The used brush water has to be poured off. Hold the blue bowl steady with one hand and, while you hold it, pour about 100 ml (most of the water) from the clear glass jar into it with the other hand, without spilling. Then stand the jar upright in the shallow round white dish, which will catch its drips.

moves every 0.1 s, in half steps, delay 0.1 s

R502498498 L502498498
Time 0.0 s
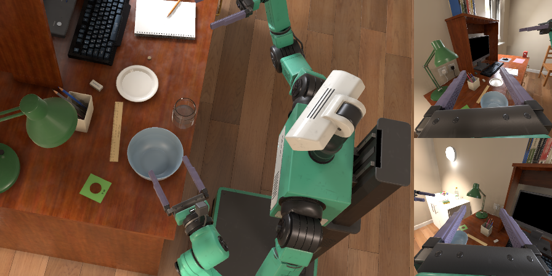C566 R533816474411507455455501589080e605879485 L513836375456507589590499544080e576889297

R503506497500500498500 L500504500
R505520495503500497500 L497514503497498497500
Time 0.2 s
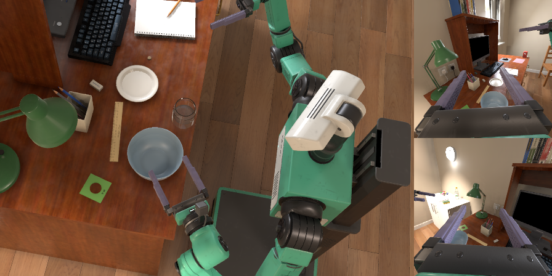C566 R533816474411507455455501589080e605879485 L513836375456507589590499544080e576889297

R510544492506498493500 L492532508493494492500
R513570487507498487500 L486550515490492488500
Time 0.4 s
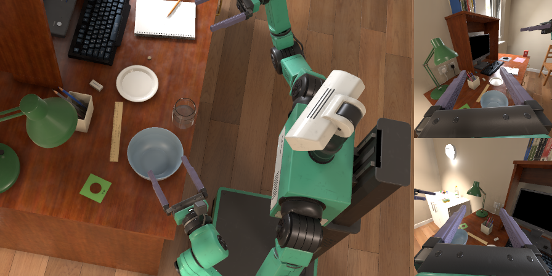C566 R533819473411509455455501589080e606880484 L512839376455509589589498545080e576889297

R516590483510498484500 L481568522489490483500
R518604482510496482500 L476582525486488480493
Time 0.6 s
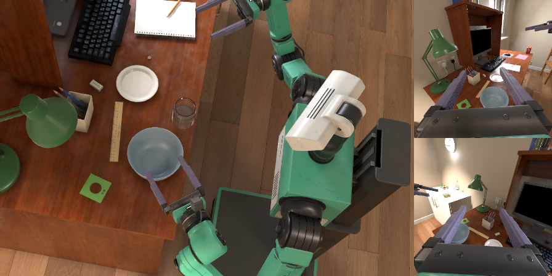C566 R535828472412515454454501589080e607884481 L510845378453515587587495548080e577889296

R519610480511496480500 L474588525484486478500
R517610479513496478500 L474590525484486478483
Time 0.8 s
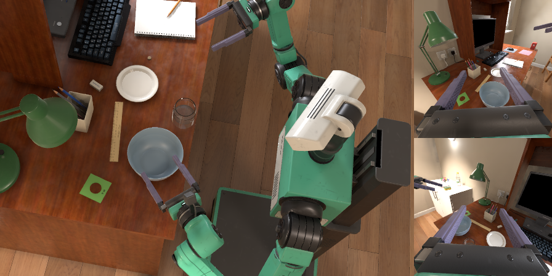C566 R536840470414522454453500588080e611889476 L507855381450523584584491553073e578888295

R517610479513494478500 L476592525484486478500e483500511
R518610482513496478500 L476592525483486476490
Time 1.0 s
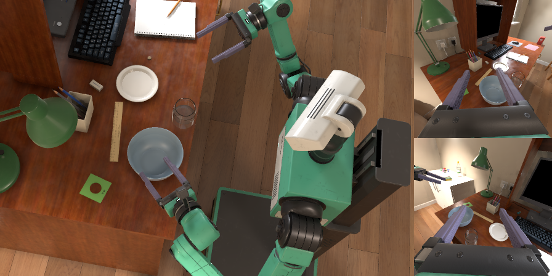C566 R538855467418533454451500587080e617895468 L503867385448534578580487559063e576888296

R516610481513496478500 L476590525483486476500
R515610481513496478500 L479590522482484478490
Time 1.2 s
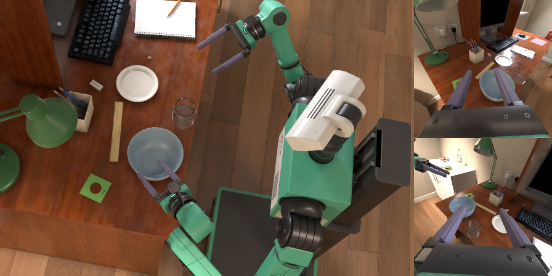C566 R540868465421542455450499587080e622898462 L500877388448544573575483564053e573888298

R513612480513494476500e536510459 L481588520483484476500
R510612482514494472500e532506466 L484582519483484476497
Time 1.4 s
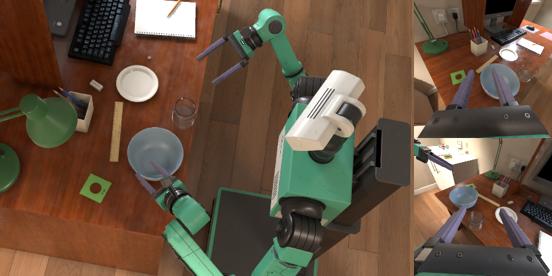C566 R541880463426550456449499586080e627899457 L498887390448553567570481569043e570889301

R506604483514496472500e529498480 L489572514482486478500
R503592484516496475500e524496493 L494560509484488480500
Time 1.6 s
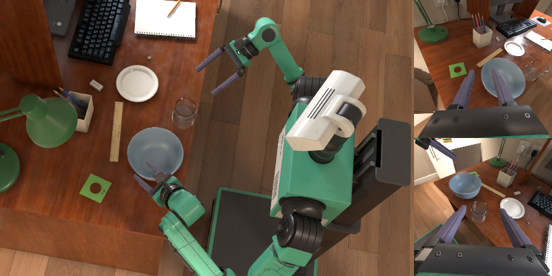C566 R542889462430558457448500585080e628899455 L497894392449560562565480573040e568890303

R501570488513496478500 L497540505489490485500
R500542492509498486500 L499522504494494490500
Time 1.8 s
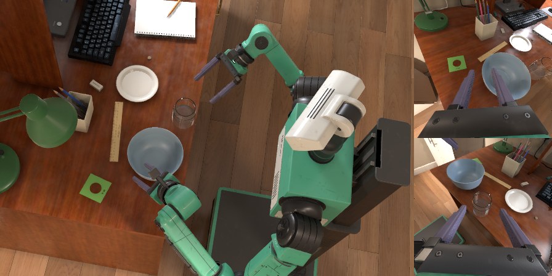C566 R542899460437566460446500584080e631899454 L496900393451566557561479577040e566890306

R501518496506500491500 L500510500497498495500
R500504498 L502504498
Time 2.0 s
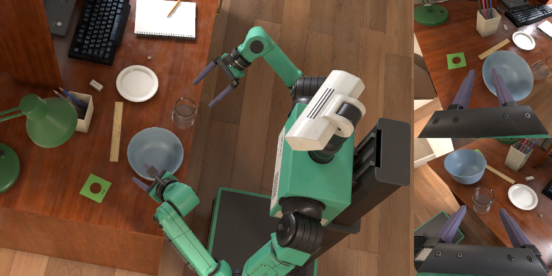C566 R541903459440570462446500584080e632898455 L496902393452569555559479578040e564891308

L502500498
hold
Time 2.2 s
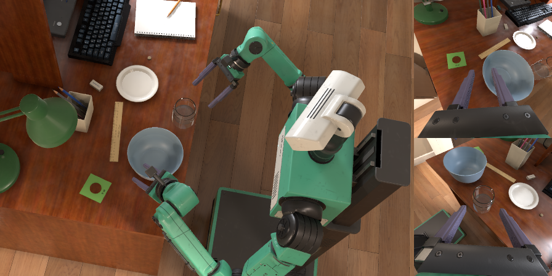C566 R541903459441571462446500584080e632898455 L496902393452569554559479578040e565891308

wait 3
R502496498 L502496498
hold
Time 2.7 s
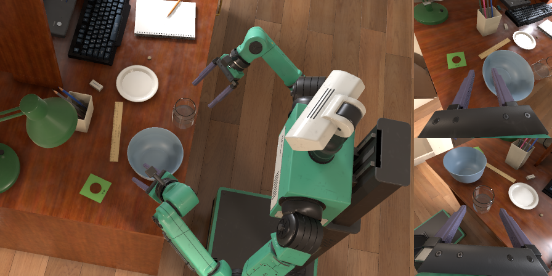C566 R541903459441571462446500584080e632898456 L496902393452569554559479578040e565891308

L502498498
hold
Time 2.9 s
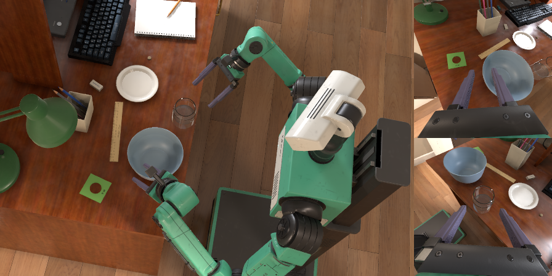C566 R541903459441571462446500584080e632898456 L496902393452569554559479578040e564891308

hold
R497506495 L502504500
R490516492 L502510502
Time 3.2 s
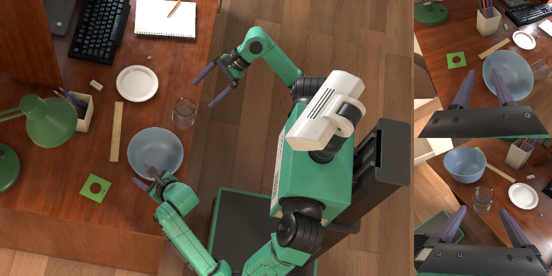C566 R541903459441571462446500584080e632898456 L496902393452569554559479578040e564891308

R481528485 L498518508
R471536481500498500500 L495526511
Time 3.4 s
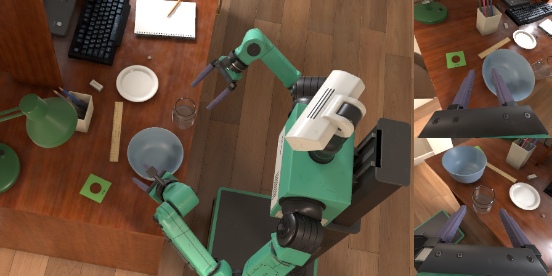C566 R539905458441571462446500584080e632899455 L496904394452569554559479578040e565891308

R468542479 L493530513
R466542476 L495532513498500500500
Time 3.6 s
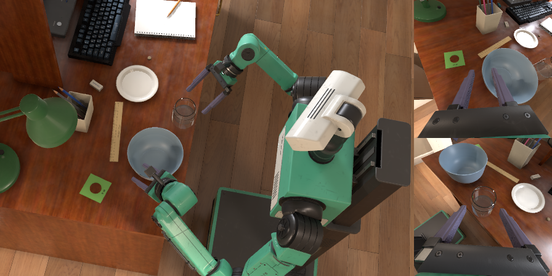C566 R536910456441571461445500584080e631899454 L495907395452569554559479578040e565892309

R470536477e486510480 L495530511
R474532480 L496524509
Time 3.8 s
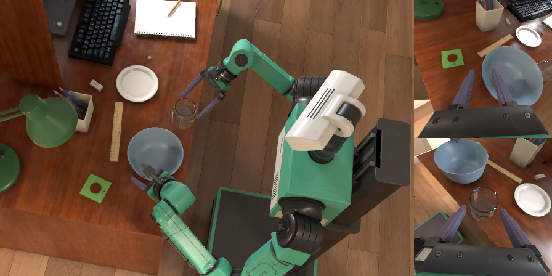C566 R532915453441571461445500583080e630900453 L494911397453570554559480578040e565892310

R475528482 L498524508
R479524485 L498520508
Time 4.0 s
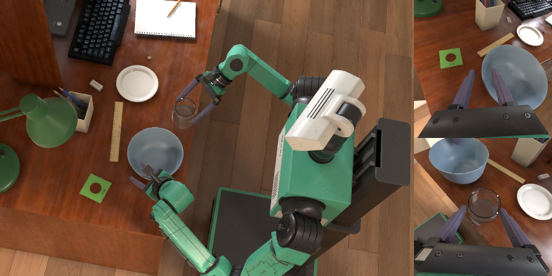C566 R528919451441571461445500584080e627901451 L494914398453570554559480578040e566893312

R484518488 L498516508
R490514492 L499510506
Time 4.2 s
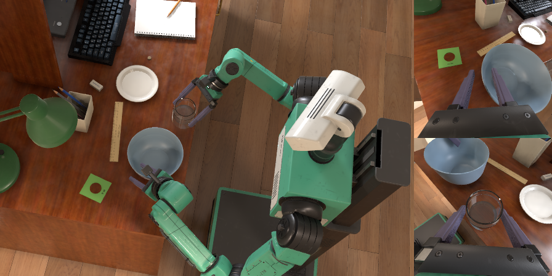C566 R527921450441571461445500583080e627901451 L493916399453570554559480578040e566893312

R495506495 L500506502
R498500498
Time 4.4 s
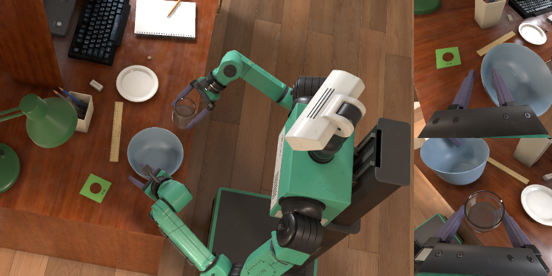C566 R526922449441571461445500584080e626902450 L493917399453570554559480578040e566894313

L502498498
R502498498500500502460 L502498498500500500460
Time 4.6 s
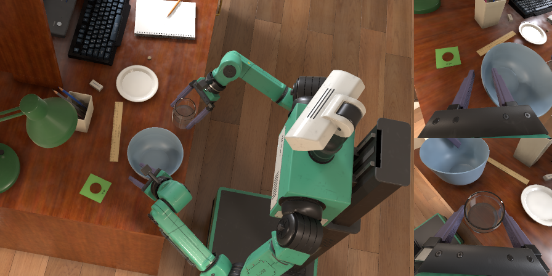C566 R525922449441571461445500584080e626902450 L493917399453570554559480578040e566894313

R502498498500500502460
R502498498500500500460
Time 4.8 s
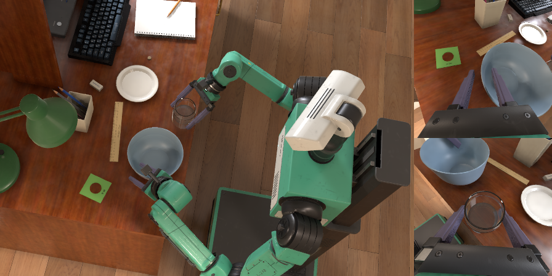C566 R525922449441570461445500584074e626902450 L493917399453570554559480578035e566894313

R502498498500500500490
R502498498500500500490
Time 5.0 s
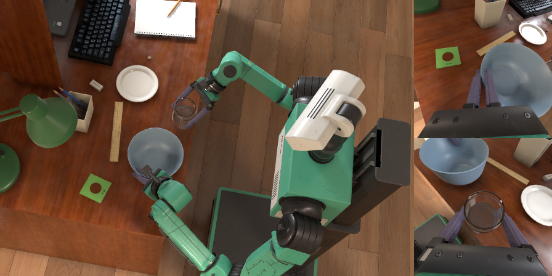C566 R525922449441571461445500584073e626902450 L493917399453570554559479578008e566894313

R502498498500500500490
hold
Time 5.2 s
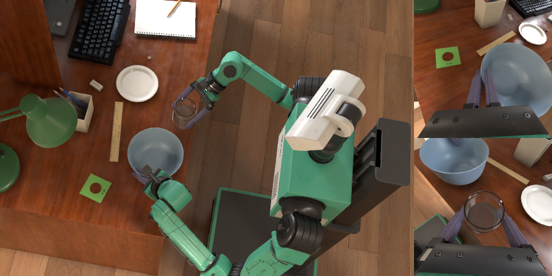C566 R525922449441570461445500584073e626902450 L493917399453570554559479578007e566894313

hold
R500490500
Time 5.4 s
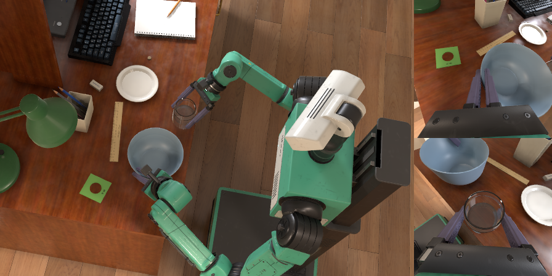C566 R525922449441570461445500584073e626902450 L493917399453570554559479578007e566894313

R502476500
R502456500
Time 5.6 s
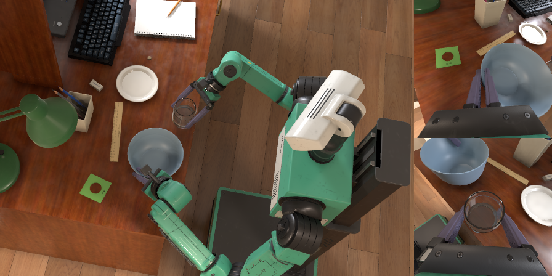C566 R525921449441571461445500584073e626902451 L493917399453570554559479578007e566894313

R500440498e480500516
R500434498e473500519
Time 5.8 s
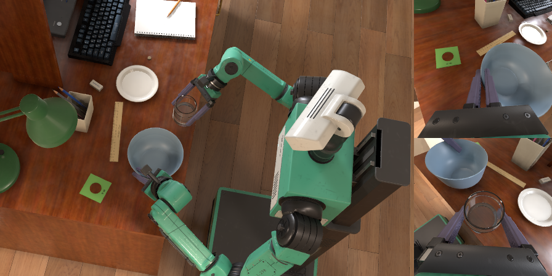C566 R525916449441571461445500584073e625902452 L493917399453570554559479578007e566894313

R502436498e472498523
R502452500
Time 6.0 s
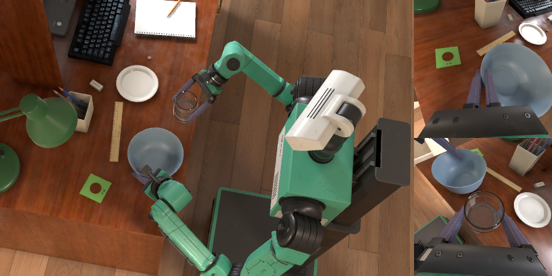C566 R525909449441571461445500584073e622902454 L493917399453570554559479578007e566894313

R502468500
R502484498
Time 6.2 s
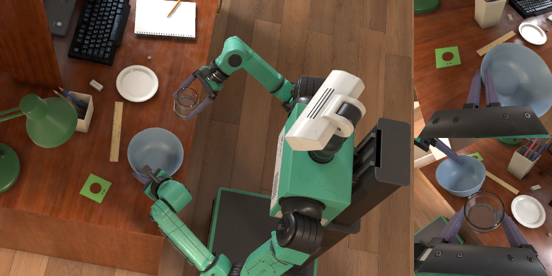C566 R526904449441571461445500584073e619901457 L493917399453570554559479578007e566894313

hold
hold
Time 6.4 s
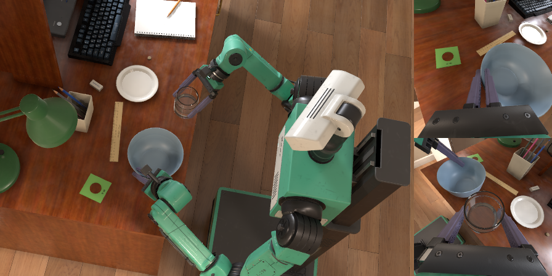C566 R526904449441571461445500584073e619901457 L493917399453570554559479578007e566894313

hold
R495492495502502500500
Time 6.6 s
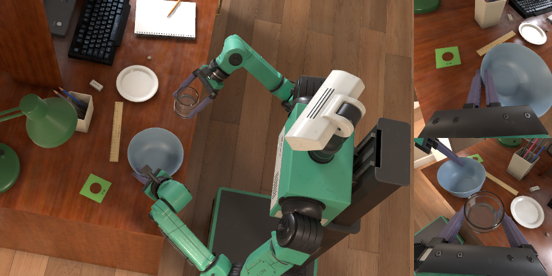C566 R526904449441571461445500584073e619901457 L493917399453570554559479578007e566894313

R486484491506502499500
R472478479512502501500
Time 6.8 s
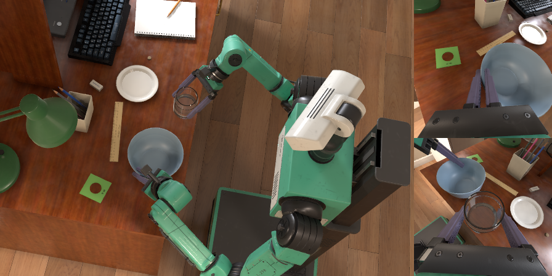C566 R524902448441572463446499584073e617901458 L493917399453570554559479578007e566894313

R460476469518500500500
R444474459525496499500e423488522
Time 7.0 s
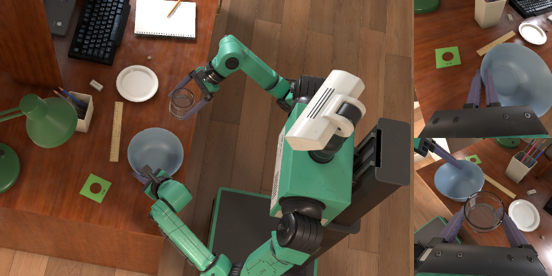C566 R519900445441574468446493584073e612900460 L493917399453570554559479578007e566894313

R431476452529490500500e406482516
R431482450530486503500e407478512
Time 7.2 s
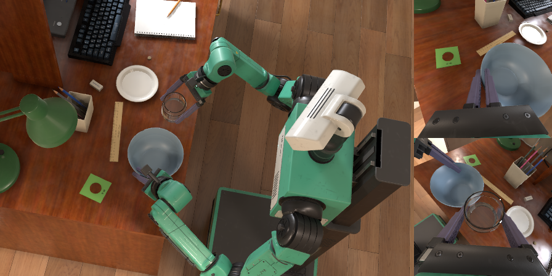C566 R512898440442578474443484581073e601898462 L493917399453570554559479578007e566894313

R439488454532482503500e420470517
R451490463530478505500e436464521
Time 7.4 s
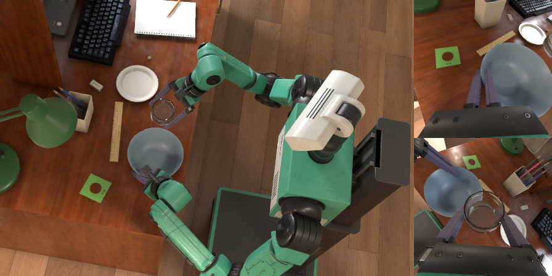C566 R504897435443580480438474574073e592895464 L493917399453570554559479578007e566894313

R461492471528474504500
R470496477527474506500
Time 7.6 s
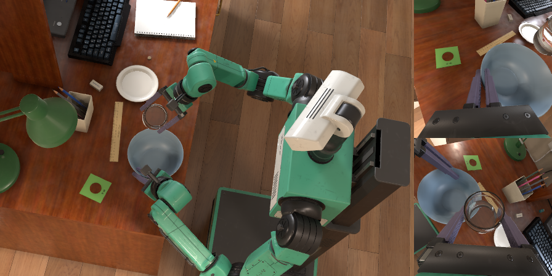C566 R501897432444581483434468568073e589893465 L493917399453570554559479578007e566894313

R476496480527472508500
R481496485525472508500
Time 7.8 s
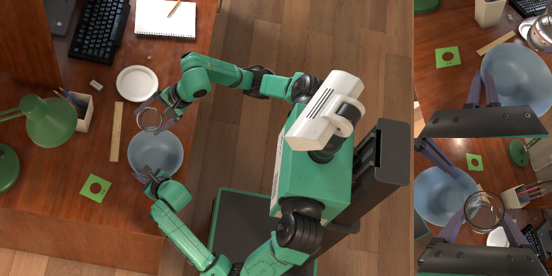C566 R497897430443581486428460557073e585890465 L493917399453570554559479578007e566894313

R486496489523472507500
R492496492523472509500
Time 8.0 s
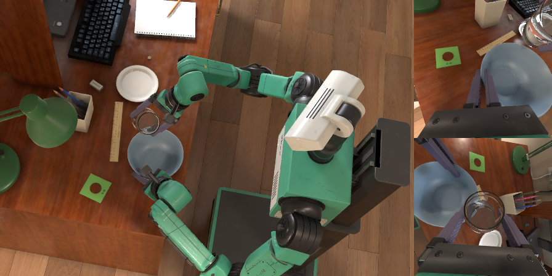C566 R495897428443581488423452542073e582888466 L493917399453570554559479578007e566894313

R495496495522472511500
R495496495522470511500
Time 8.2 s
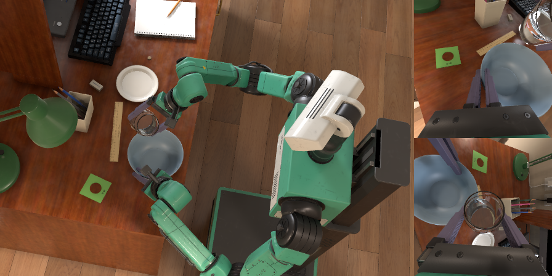C566 R494897428441580488422447532073e582887467 L493917399453570554559479578007e566894313

R491498494522470513500
R489498494521472515500
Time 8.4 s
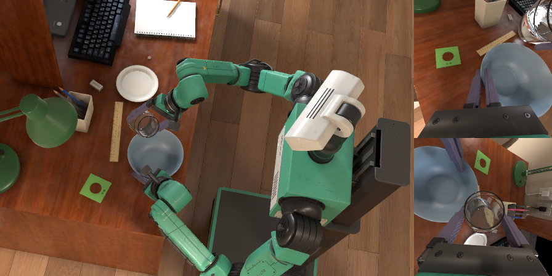C566 R493897427439578488421441518073e582886469 L493917399453570554559479578007e566894313

R492500492521474515500
R493498492517476514500e509502504
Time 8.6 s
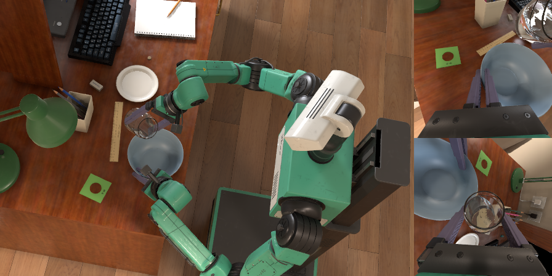C566 R492897426435575488424435502073e583885471 L493917399453570554559479578007e566894313

R495498493515480514500
R497500493512486513500
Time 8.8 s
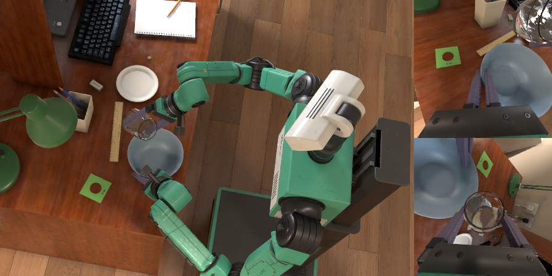C566 R491897426432572487428431492073e585886471 L493917399453570554559479578007e566894313

R499500494510488510500
R499498496508490508500
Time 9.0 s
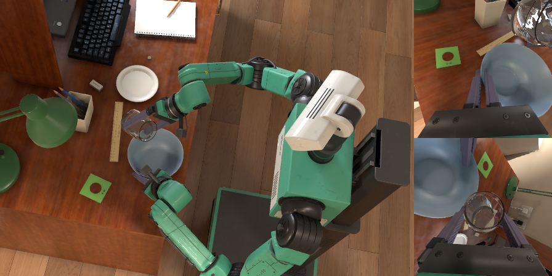C566 R490898425430570486431429486073e586886472 L493917399453570554559479578007e566894313

R499498496508490508500
R501498496508490510500
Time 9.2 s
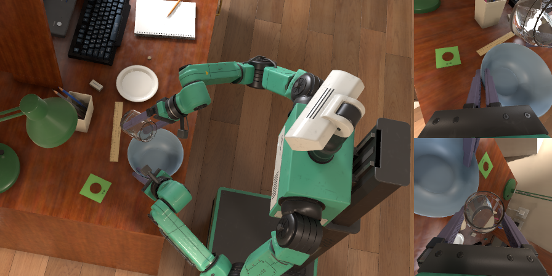C566 R490898425428568486434427482073e586886472 L493917399453570554559479578007e566894313

R501500496508492510500
R501500496508492510500
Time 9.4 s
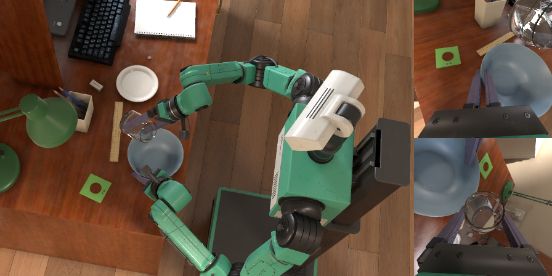C566 R490898424427567485437426478073e587886473 L493917399453570554559479578007e566894313

R501498496508492510500
R501496496508492510500
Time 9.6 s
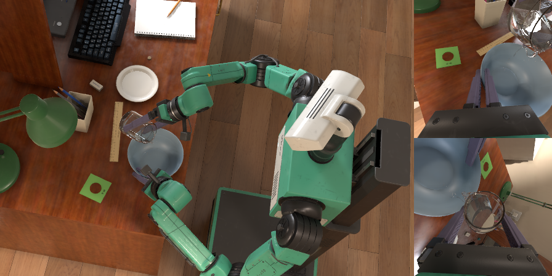C566 R490898424425564485440424474073e588886474 L493917399453570554559479578007e566894313

R501496496508494510500
R501498496508494510500
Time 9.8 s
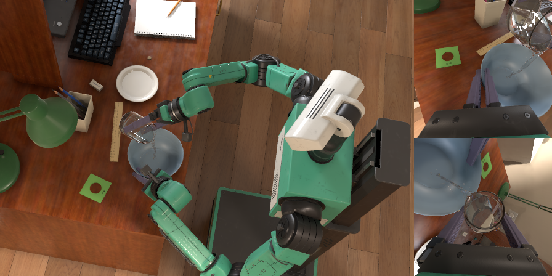C566 R489898424423562485444423470073e589885474 L493917399453570554559479578007e566894313

R501498494506494510500
R501496494506494510500
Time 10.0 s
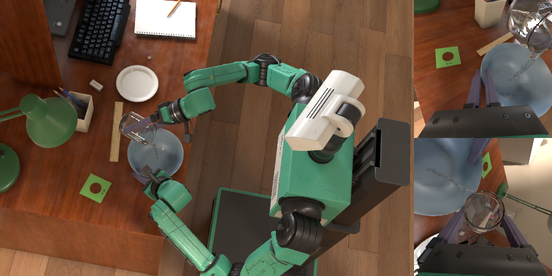C566 R489898423421560485447422467073e590885475 L493917399453570554559479578007e566894313

R503496497508494510500
R503496497508494512500
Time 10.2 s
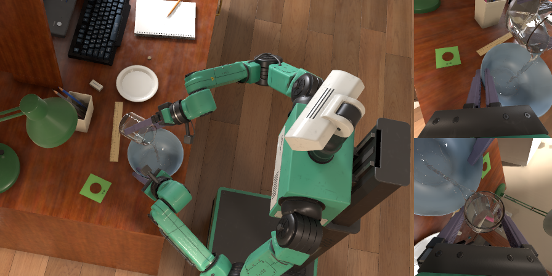C566 R489898423419557484451421464073e591885475 L493917399453570554559479578007e566894313

R503496497506494511500
R503496495506494510500
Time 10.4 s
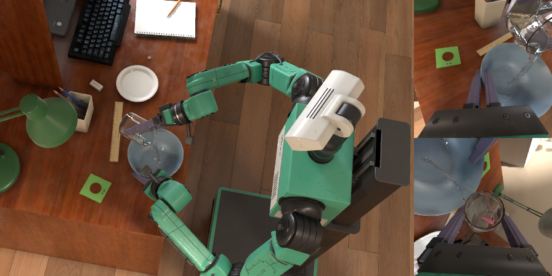C566 R489898422417553484456419460073e593885476 L493917399453570554559479578007e566894313

R503496495508494510500
R501496496508496512500
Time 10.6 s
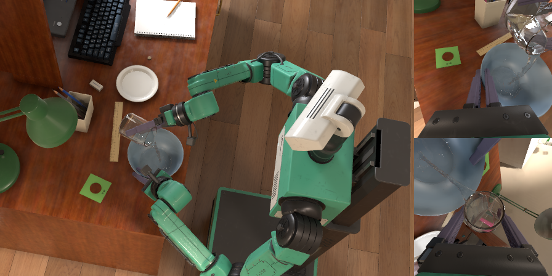C566 R489898422416551483459419458073e594885477 L493917399453570554559479578007e566894313

R503496497506496511500
R503496497506496510500e513508497
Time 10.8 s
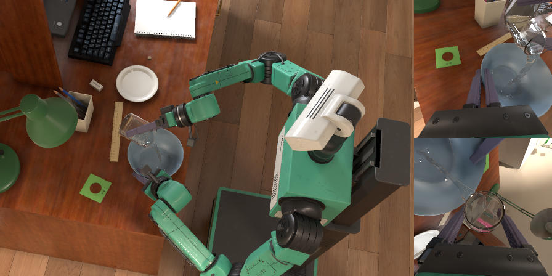C566 R489898422414548483464419455073e595885477 L493917399453570554559479578007e566894313

R503496497506496510500
R503498497504496509500
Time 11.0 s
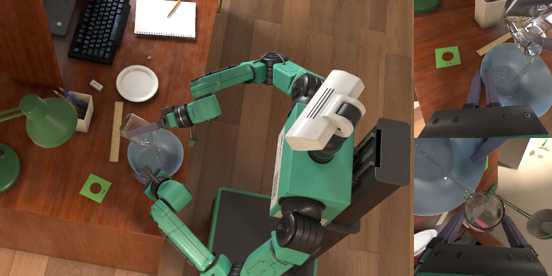C566 R489897421412545483467418452073e596886477 L493917399453570554559479578008e566894313

R503496497505498507500
hold
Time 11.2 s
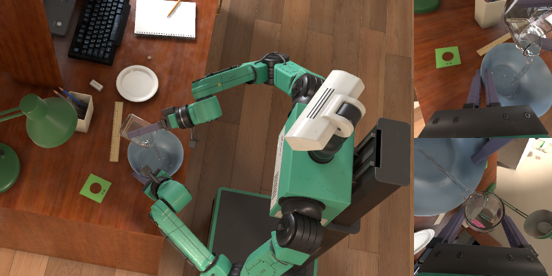C566 R489897421411542482471418451073e598886477 L493917399453570554558479578008e566894313

R502498498500500502500
hold
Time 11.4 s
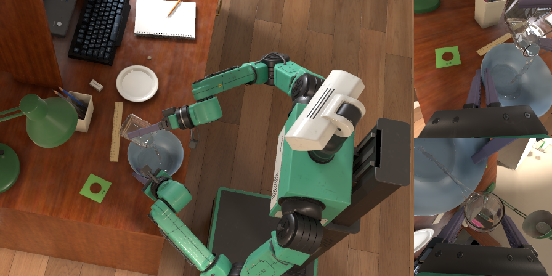C566 R489897421411542483471418450073e598886477 L493917399453570554558479578008e566894313

hold
hold
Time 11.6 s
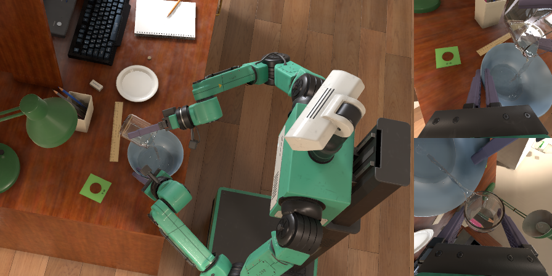C566 R489897421411541483472418450073e598886477 L493917399453570554558479578008e566894313

hold
hold
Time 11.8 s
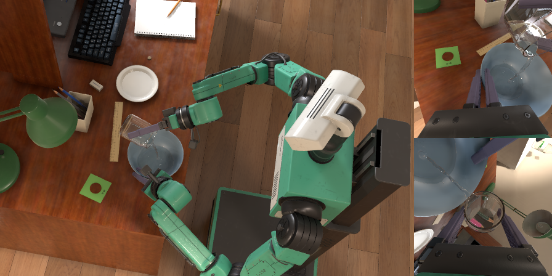C566 R489897421411541483472418450073e598886477 L493917399453570554558479578008e566894313

hold
hold
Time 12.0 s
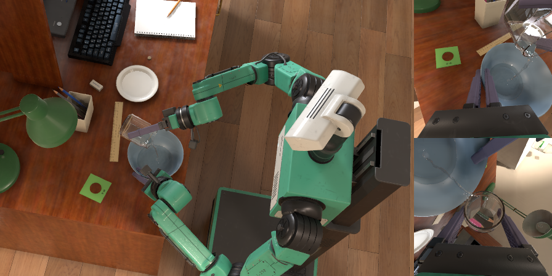C566 R489897421411541483472418450073e598886477 L493917399453570554558479578008e566894313

R504498501499500496500
R506498501498502491500e493504496
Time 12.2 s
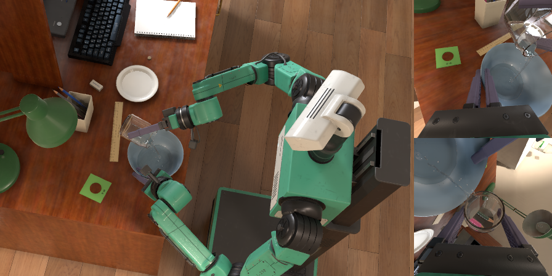C566 R490897421411542483471418451073e598886477 L493917399453570554558479578008e566894313

R506498501493506486500
R504498501488508481500
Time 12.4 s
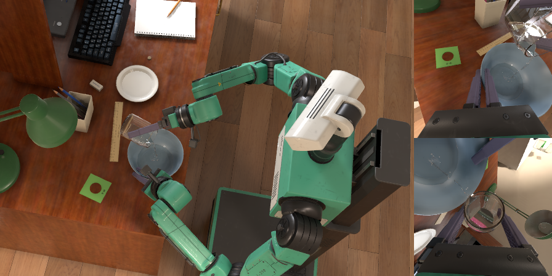C566 R490897421413545483467419452073e597886477 L493917399453570554558479578008e566894313

R503496503485512476500
R505494505483516474500
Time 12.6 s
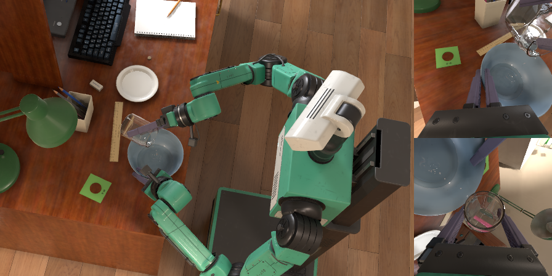C566 R490897422417554484456420460073e594887475 L493917399453570554558479578008e566894313

R504494509481516473500
R503494515481518475500
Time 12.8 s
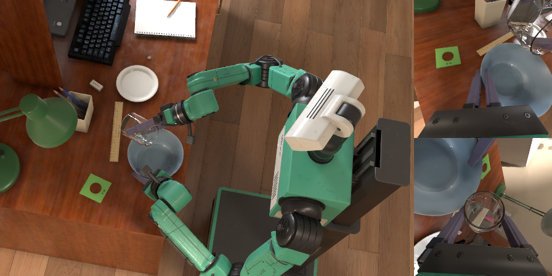C566 R491897423422561485445422468073e590887474 L493917399453570554558479578008e566894313

R503494521480520477500
R503496523482522480500
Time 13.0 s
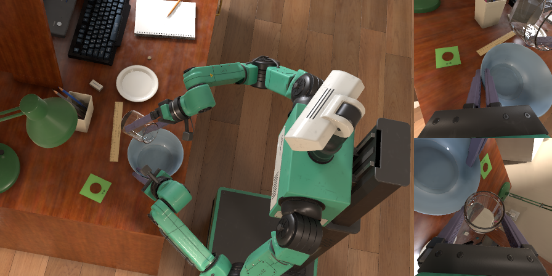C566 R491897424426565486438425476073e589887473 L493917399453570554558479578008e566894313

R503498525482524480500
R502498527482526482500
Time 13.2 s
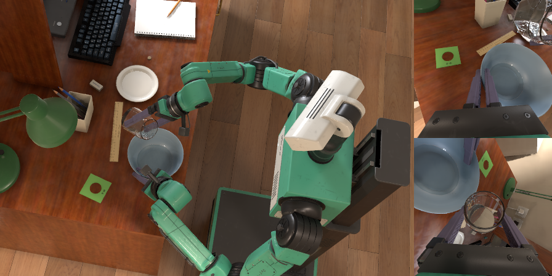C566 R491897427430570487431429487073e587886472 L493917399453570554558479578008e566894313

R502500529481526484500
R501500533481528485500e490504488
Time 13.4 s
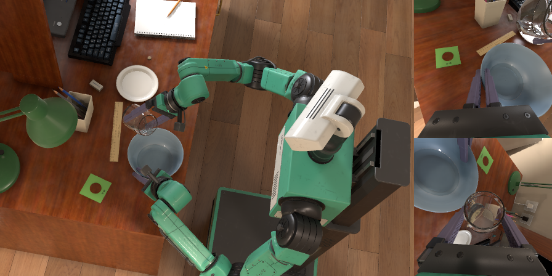C566 R491897431435575489424435502073e585886471 L493917399453570554558479578008e566894313

R501500533482530488500
R501502533482530490500
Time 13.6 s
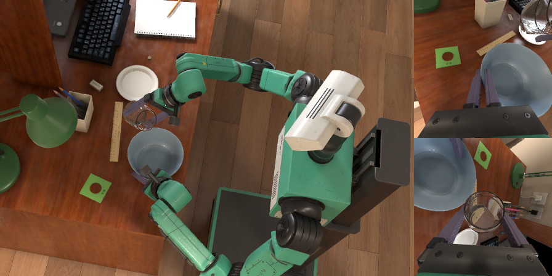C566 R491897435438578490422440515073e584887470 L493917399453570554559479578008e566894313

R499502534481530492500
R500504537481530492500
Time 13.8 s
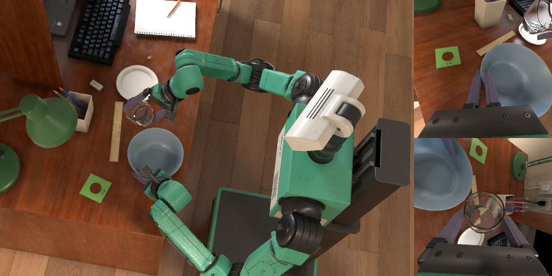C566 R490898438440579491422444529073e584887469 L493917399453570554559479578008e566894313

R500506537483530492500
R500506537483530494500
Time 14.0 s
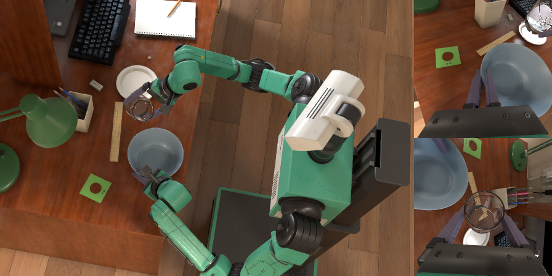C566 R490898442441580492424448538073e584887469 L493917399453570554558479578008e566894313

R500506537482532496500
R500506537482532496500e504508493
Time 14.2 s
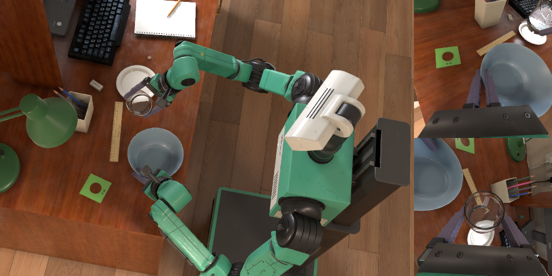C566 R490899446442581493428453550073e584887469 L493917399453570554559479578008e566894313

R498508536482532498500
R498508538482530500500
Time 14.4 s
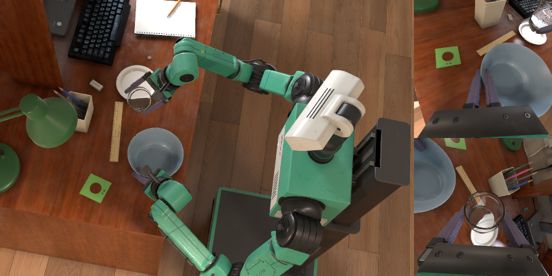C566 R490900450443582494434458562073e585888469 L493917399453570554559479578008e566894313

R499508541482530500500
R500510539482532500500
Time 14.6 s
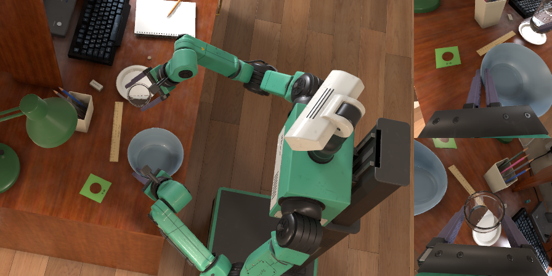C566 R489902454442581495442463572073e586889468 L493917399453570554559479578008e566894313

R498508538483532502500
R497508540483532504500
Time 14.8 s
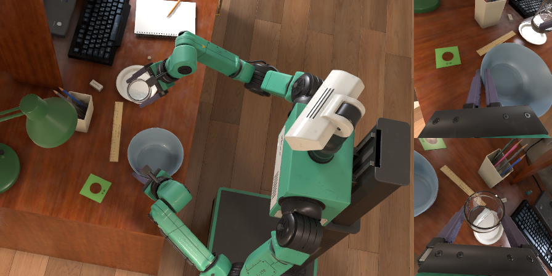C566 R489903459441581496451468581073e587889468 L493917399453570554559479578008e566894313

R497510540480530506500e509514488
R497510540480530506500
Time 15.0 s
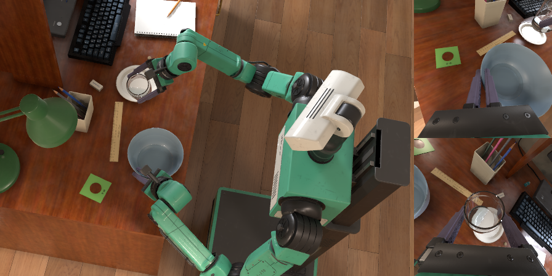C566 R488904463440580498462474589073e588890468 L493917399453570554559479578008e566894313

R497512540482530506500
R498512538482530508500
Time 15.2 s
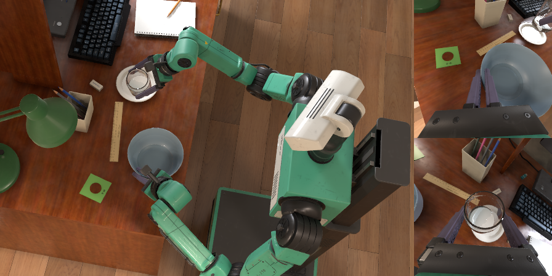C566 R488906468438578498473480594073e589892466 L493917399453570554559479578008e566894313

R496514536479528512500
R496516538479528512500
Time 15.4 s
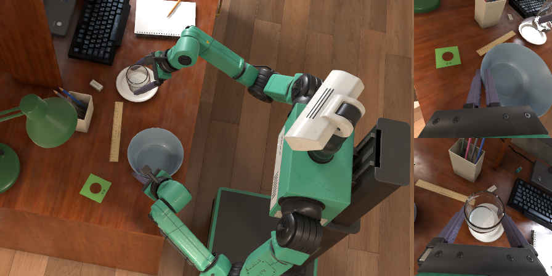C566 R487907472435576499484487598073e591893466 L493917399453570554559479578008e566894313

R499520534483524513500
R499522531487520512500
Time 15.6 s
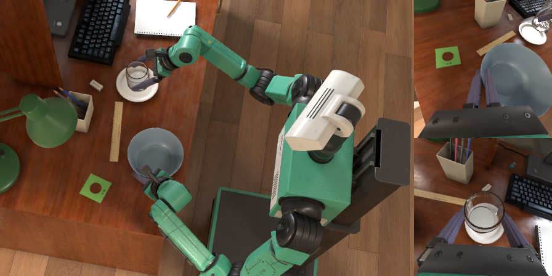C566 R486910477432573500494495600073e592894464 L493917399453570554559479578008e566894313

R499520524492512507500
R498518516
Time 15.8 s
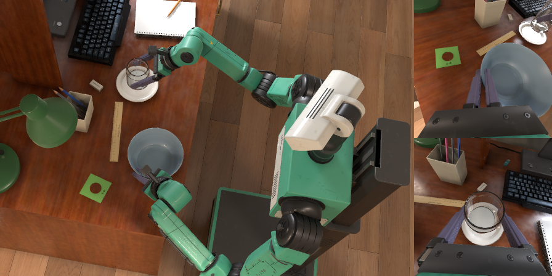C566 R486913480429571501501499600073e594896463 L493917399453570554559479578008e566894313

R501510506e497502493
hold
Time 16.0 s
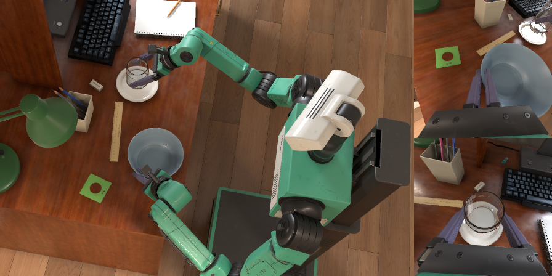C566 R486915481429571502502499600073e595896463 L493917399453570554559479578008e566894313

hold
hold
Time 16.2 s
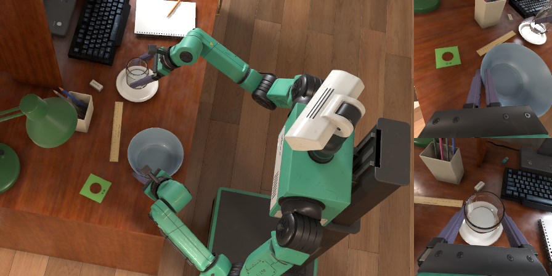C566 R486915481429570502502499600073e594897462 L493917399453570554559479578008e566894313

hold
hold
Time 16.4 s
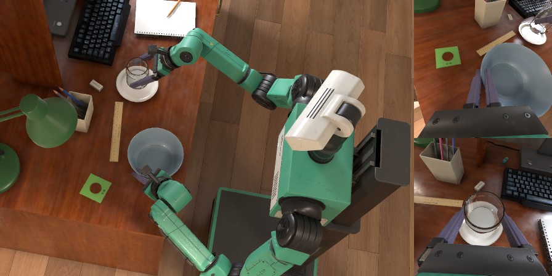C566 R486915481429571502502499600073e594897462 L493917399453570554559479578008e566894313

hold
hold
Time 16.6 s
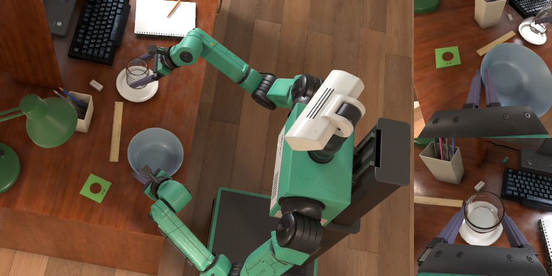C566 R486915481429571502502499600073e594897462 L493917399453570554559479578008e566894313

hold
R502508498
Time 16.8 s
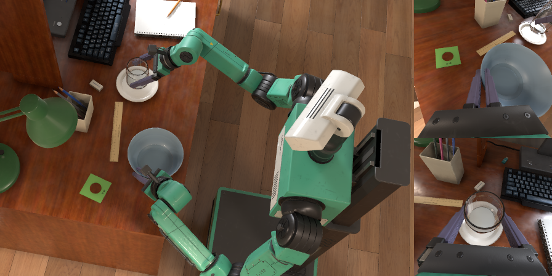C566 R486915481429571502502499600073e594897462 L493917399453570554559479578008e566894313

R502518498
R503522497500502500500
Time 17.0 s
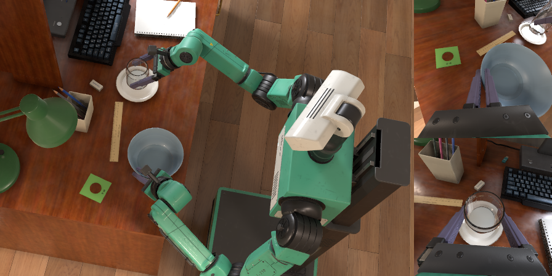C566 R486916481429571502502499600073e595897462 L493917399453570554559479578008e566894313

R503520497
R502516498
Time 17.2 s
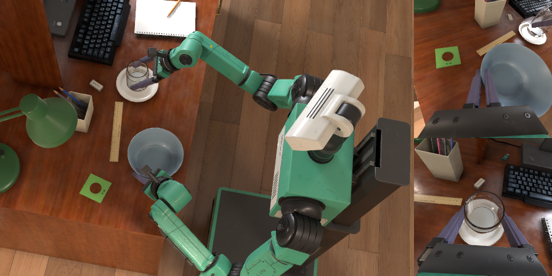C566 R486920481429571502503499600073e596897461 L493917399453570554559479578008e566894313

R502510498
R502504498
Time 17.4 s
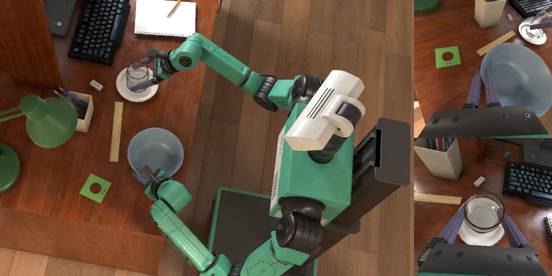C566 R486921481429571502502499600073e596898461 L493917399453570554559479578008e566894313

hold
hold
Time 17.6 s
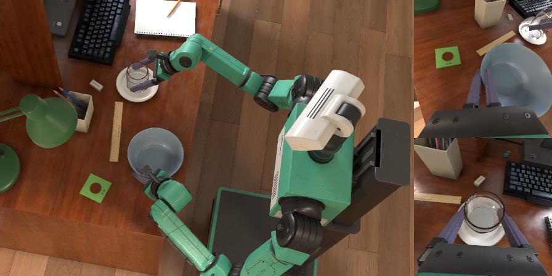C566 R486921481429571502502499600073e596898461 L493917399453570554559479578008e566894313

R500500498500500500514 L500498498500500502532
hold
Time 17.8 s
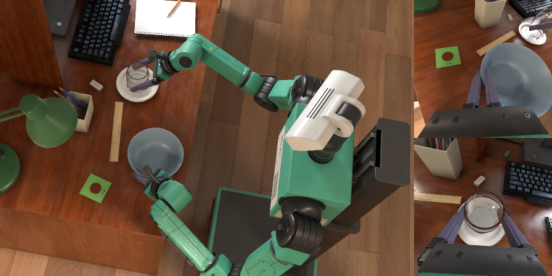C566 R486921481429571502502500600073e596898461 L493917399453570554559479578008e566894313

hold
L502498500
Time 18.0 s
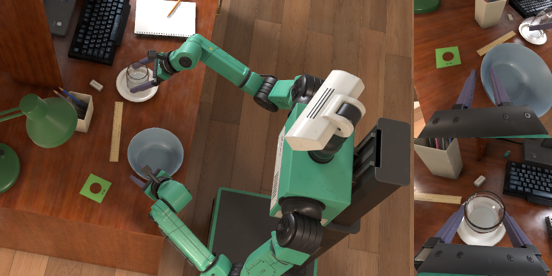C566 R486922481429571502502500600080e596898461 L493917399453570554559479578040e566894313

hold
hold
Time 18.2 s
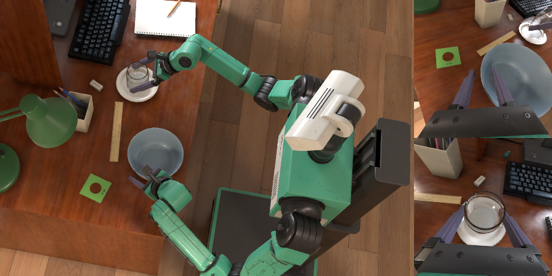C566 R486921481429571502502500600080e596898461 L493917399453570554559480578040e566894313

R506494499 L503494497
R513486499 L504488493
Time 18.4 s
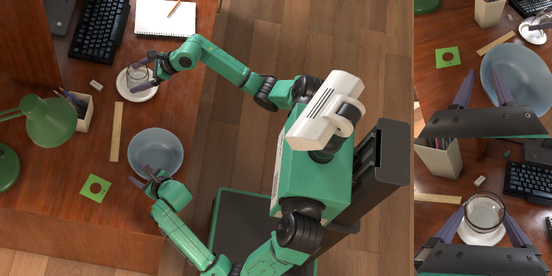C566 R486921481429571502502500600080e596898461 L493917399452570554559480578040e566894313

R525476499 L506478489
R537464498 L509464486
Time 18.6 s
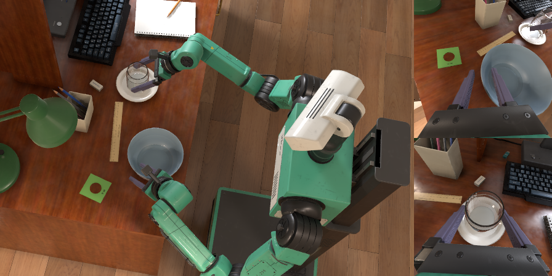C566 R488920481429571502503500600080e597898461 L493916398453570554559480578040e566894312

R548450496e525502506 L511452478e498494489
R556440498e527500508 L509444469
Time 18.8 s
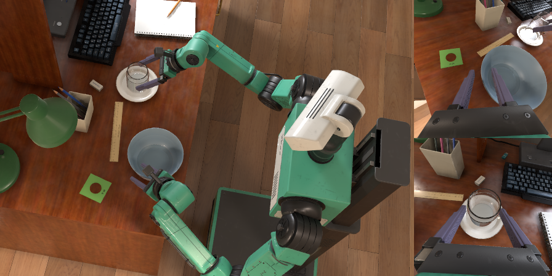C566 R492915481429570502503499600080e600898462 L494911397452570554559480578040e566893311

R556432496e524496513 L502442462
R552422497e514492520 L490444451
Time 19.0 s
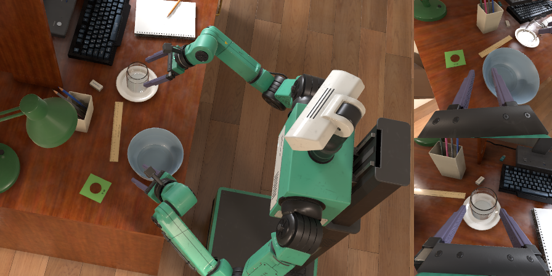C566 R500906481429570502503499600080e605898463 L495904392452570554559480578040e565891308

R546422498 L483452445
R537426498 L483464449
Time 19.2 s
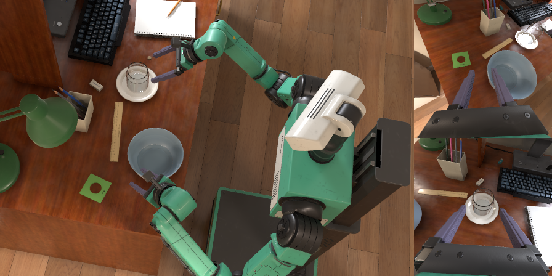C566 R504900481429570502503499600080e605897464 L494899387452569554559480578040e565890306

R527438498 L484476460
R519458498 L489484475
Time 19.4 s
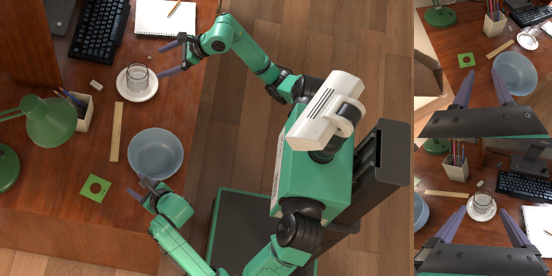C566 R508891481429570502503499600080e605895468 L491896381452570554559480578040e564887303

R511476498 L495490487
hold
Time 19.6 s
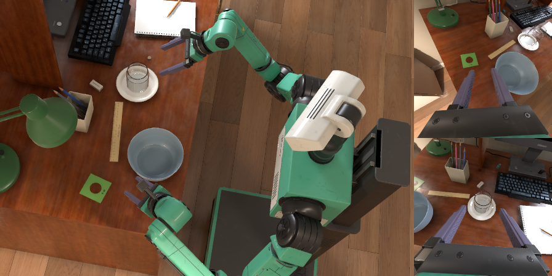C566 R509889480429571502503499600080e605894469 L491895380453570554559479578040e564886302

R502496500
hold
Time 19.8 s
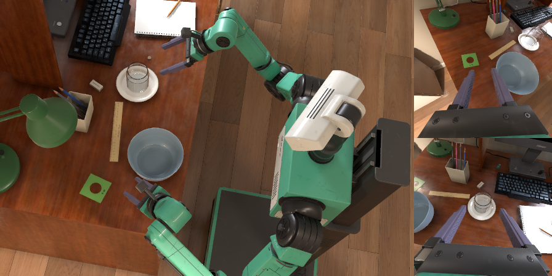C566 R509888481429571502502500600080e604894469 L490895380453570554559480578040e564886302

hold
hold
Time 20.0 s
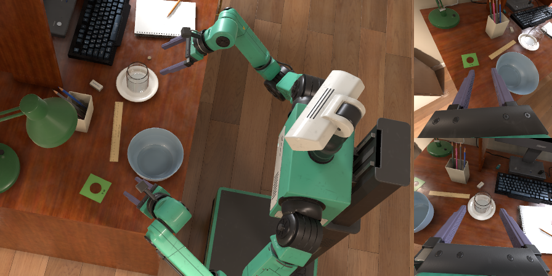C566 R509888481429571502502500600080e604894469 L490895380453570554559480578040e564886302

hold
hold
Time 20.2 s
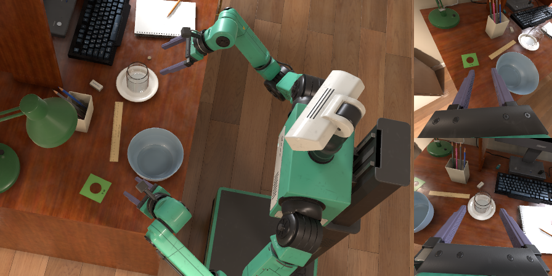C566 R509888481429571502502500600080e604894469 L490895380452570554559480578040e564886302

hold
hold
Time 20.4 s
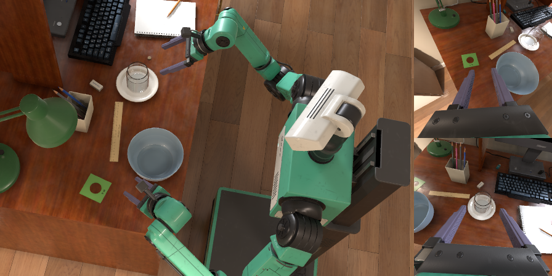C566 R509888481429571502502500600080e604894469 L490895380452570554559480578040e564886302

hold
hold
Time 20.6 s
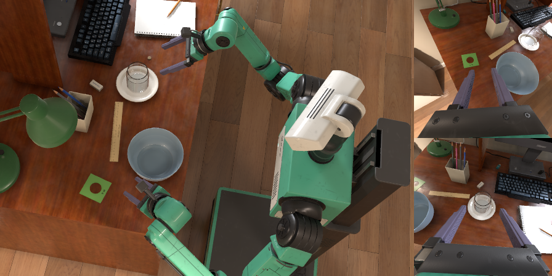C566 R509888481429571502502500600080e604894469 L490895380452570554559480578040e564886302

hold
hold
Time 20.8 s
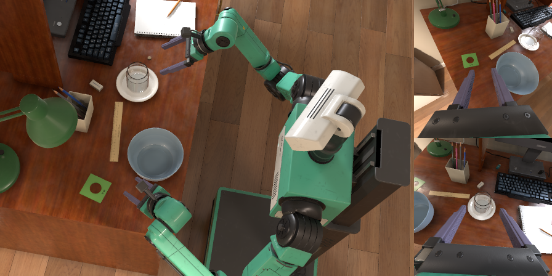C566 R509888481429571502502500600080e604894469 L490895380452570554559480578040e564886302

hold
hold
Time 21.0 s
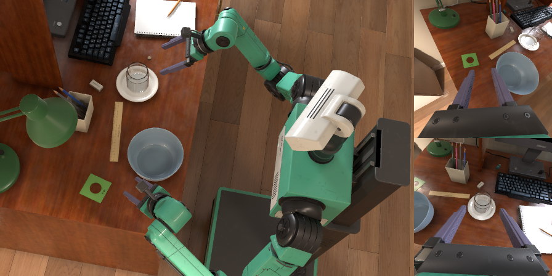C566 R509888481429571502502500600080e604894469 L490895380452570554559480578040e564886302

hold
hold
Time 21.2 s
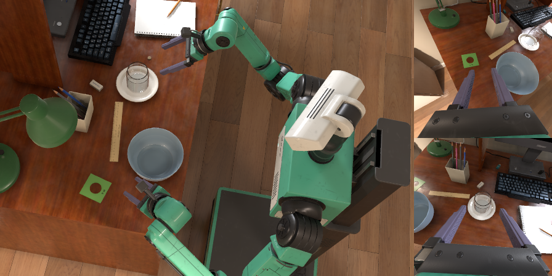C566 R509888481429571502502500600080e604894469 L490895380452570554559480578040e564886302

done
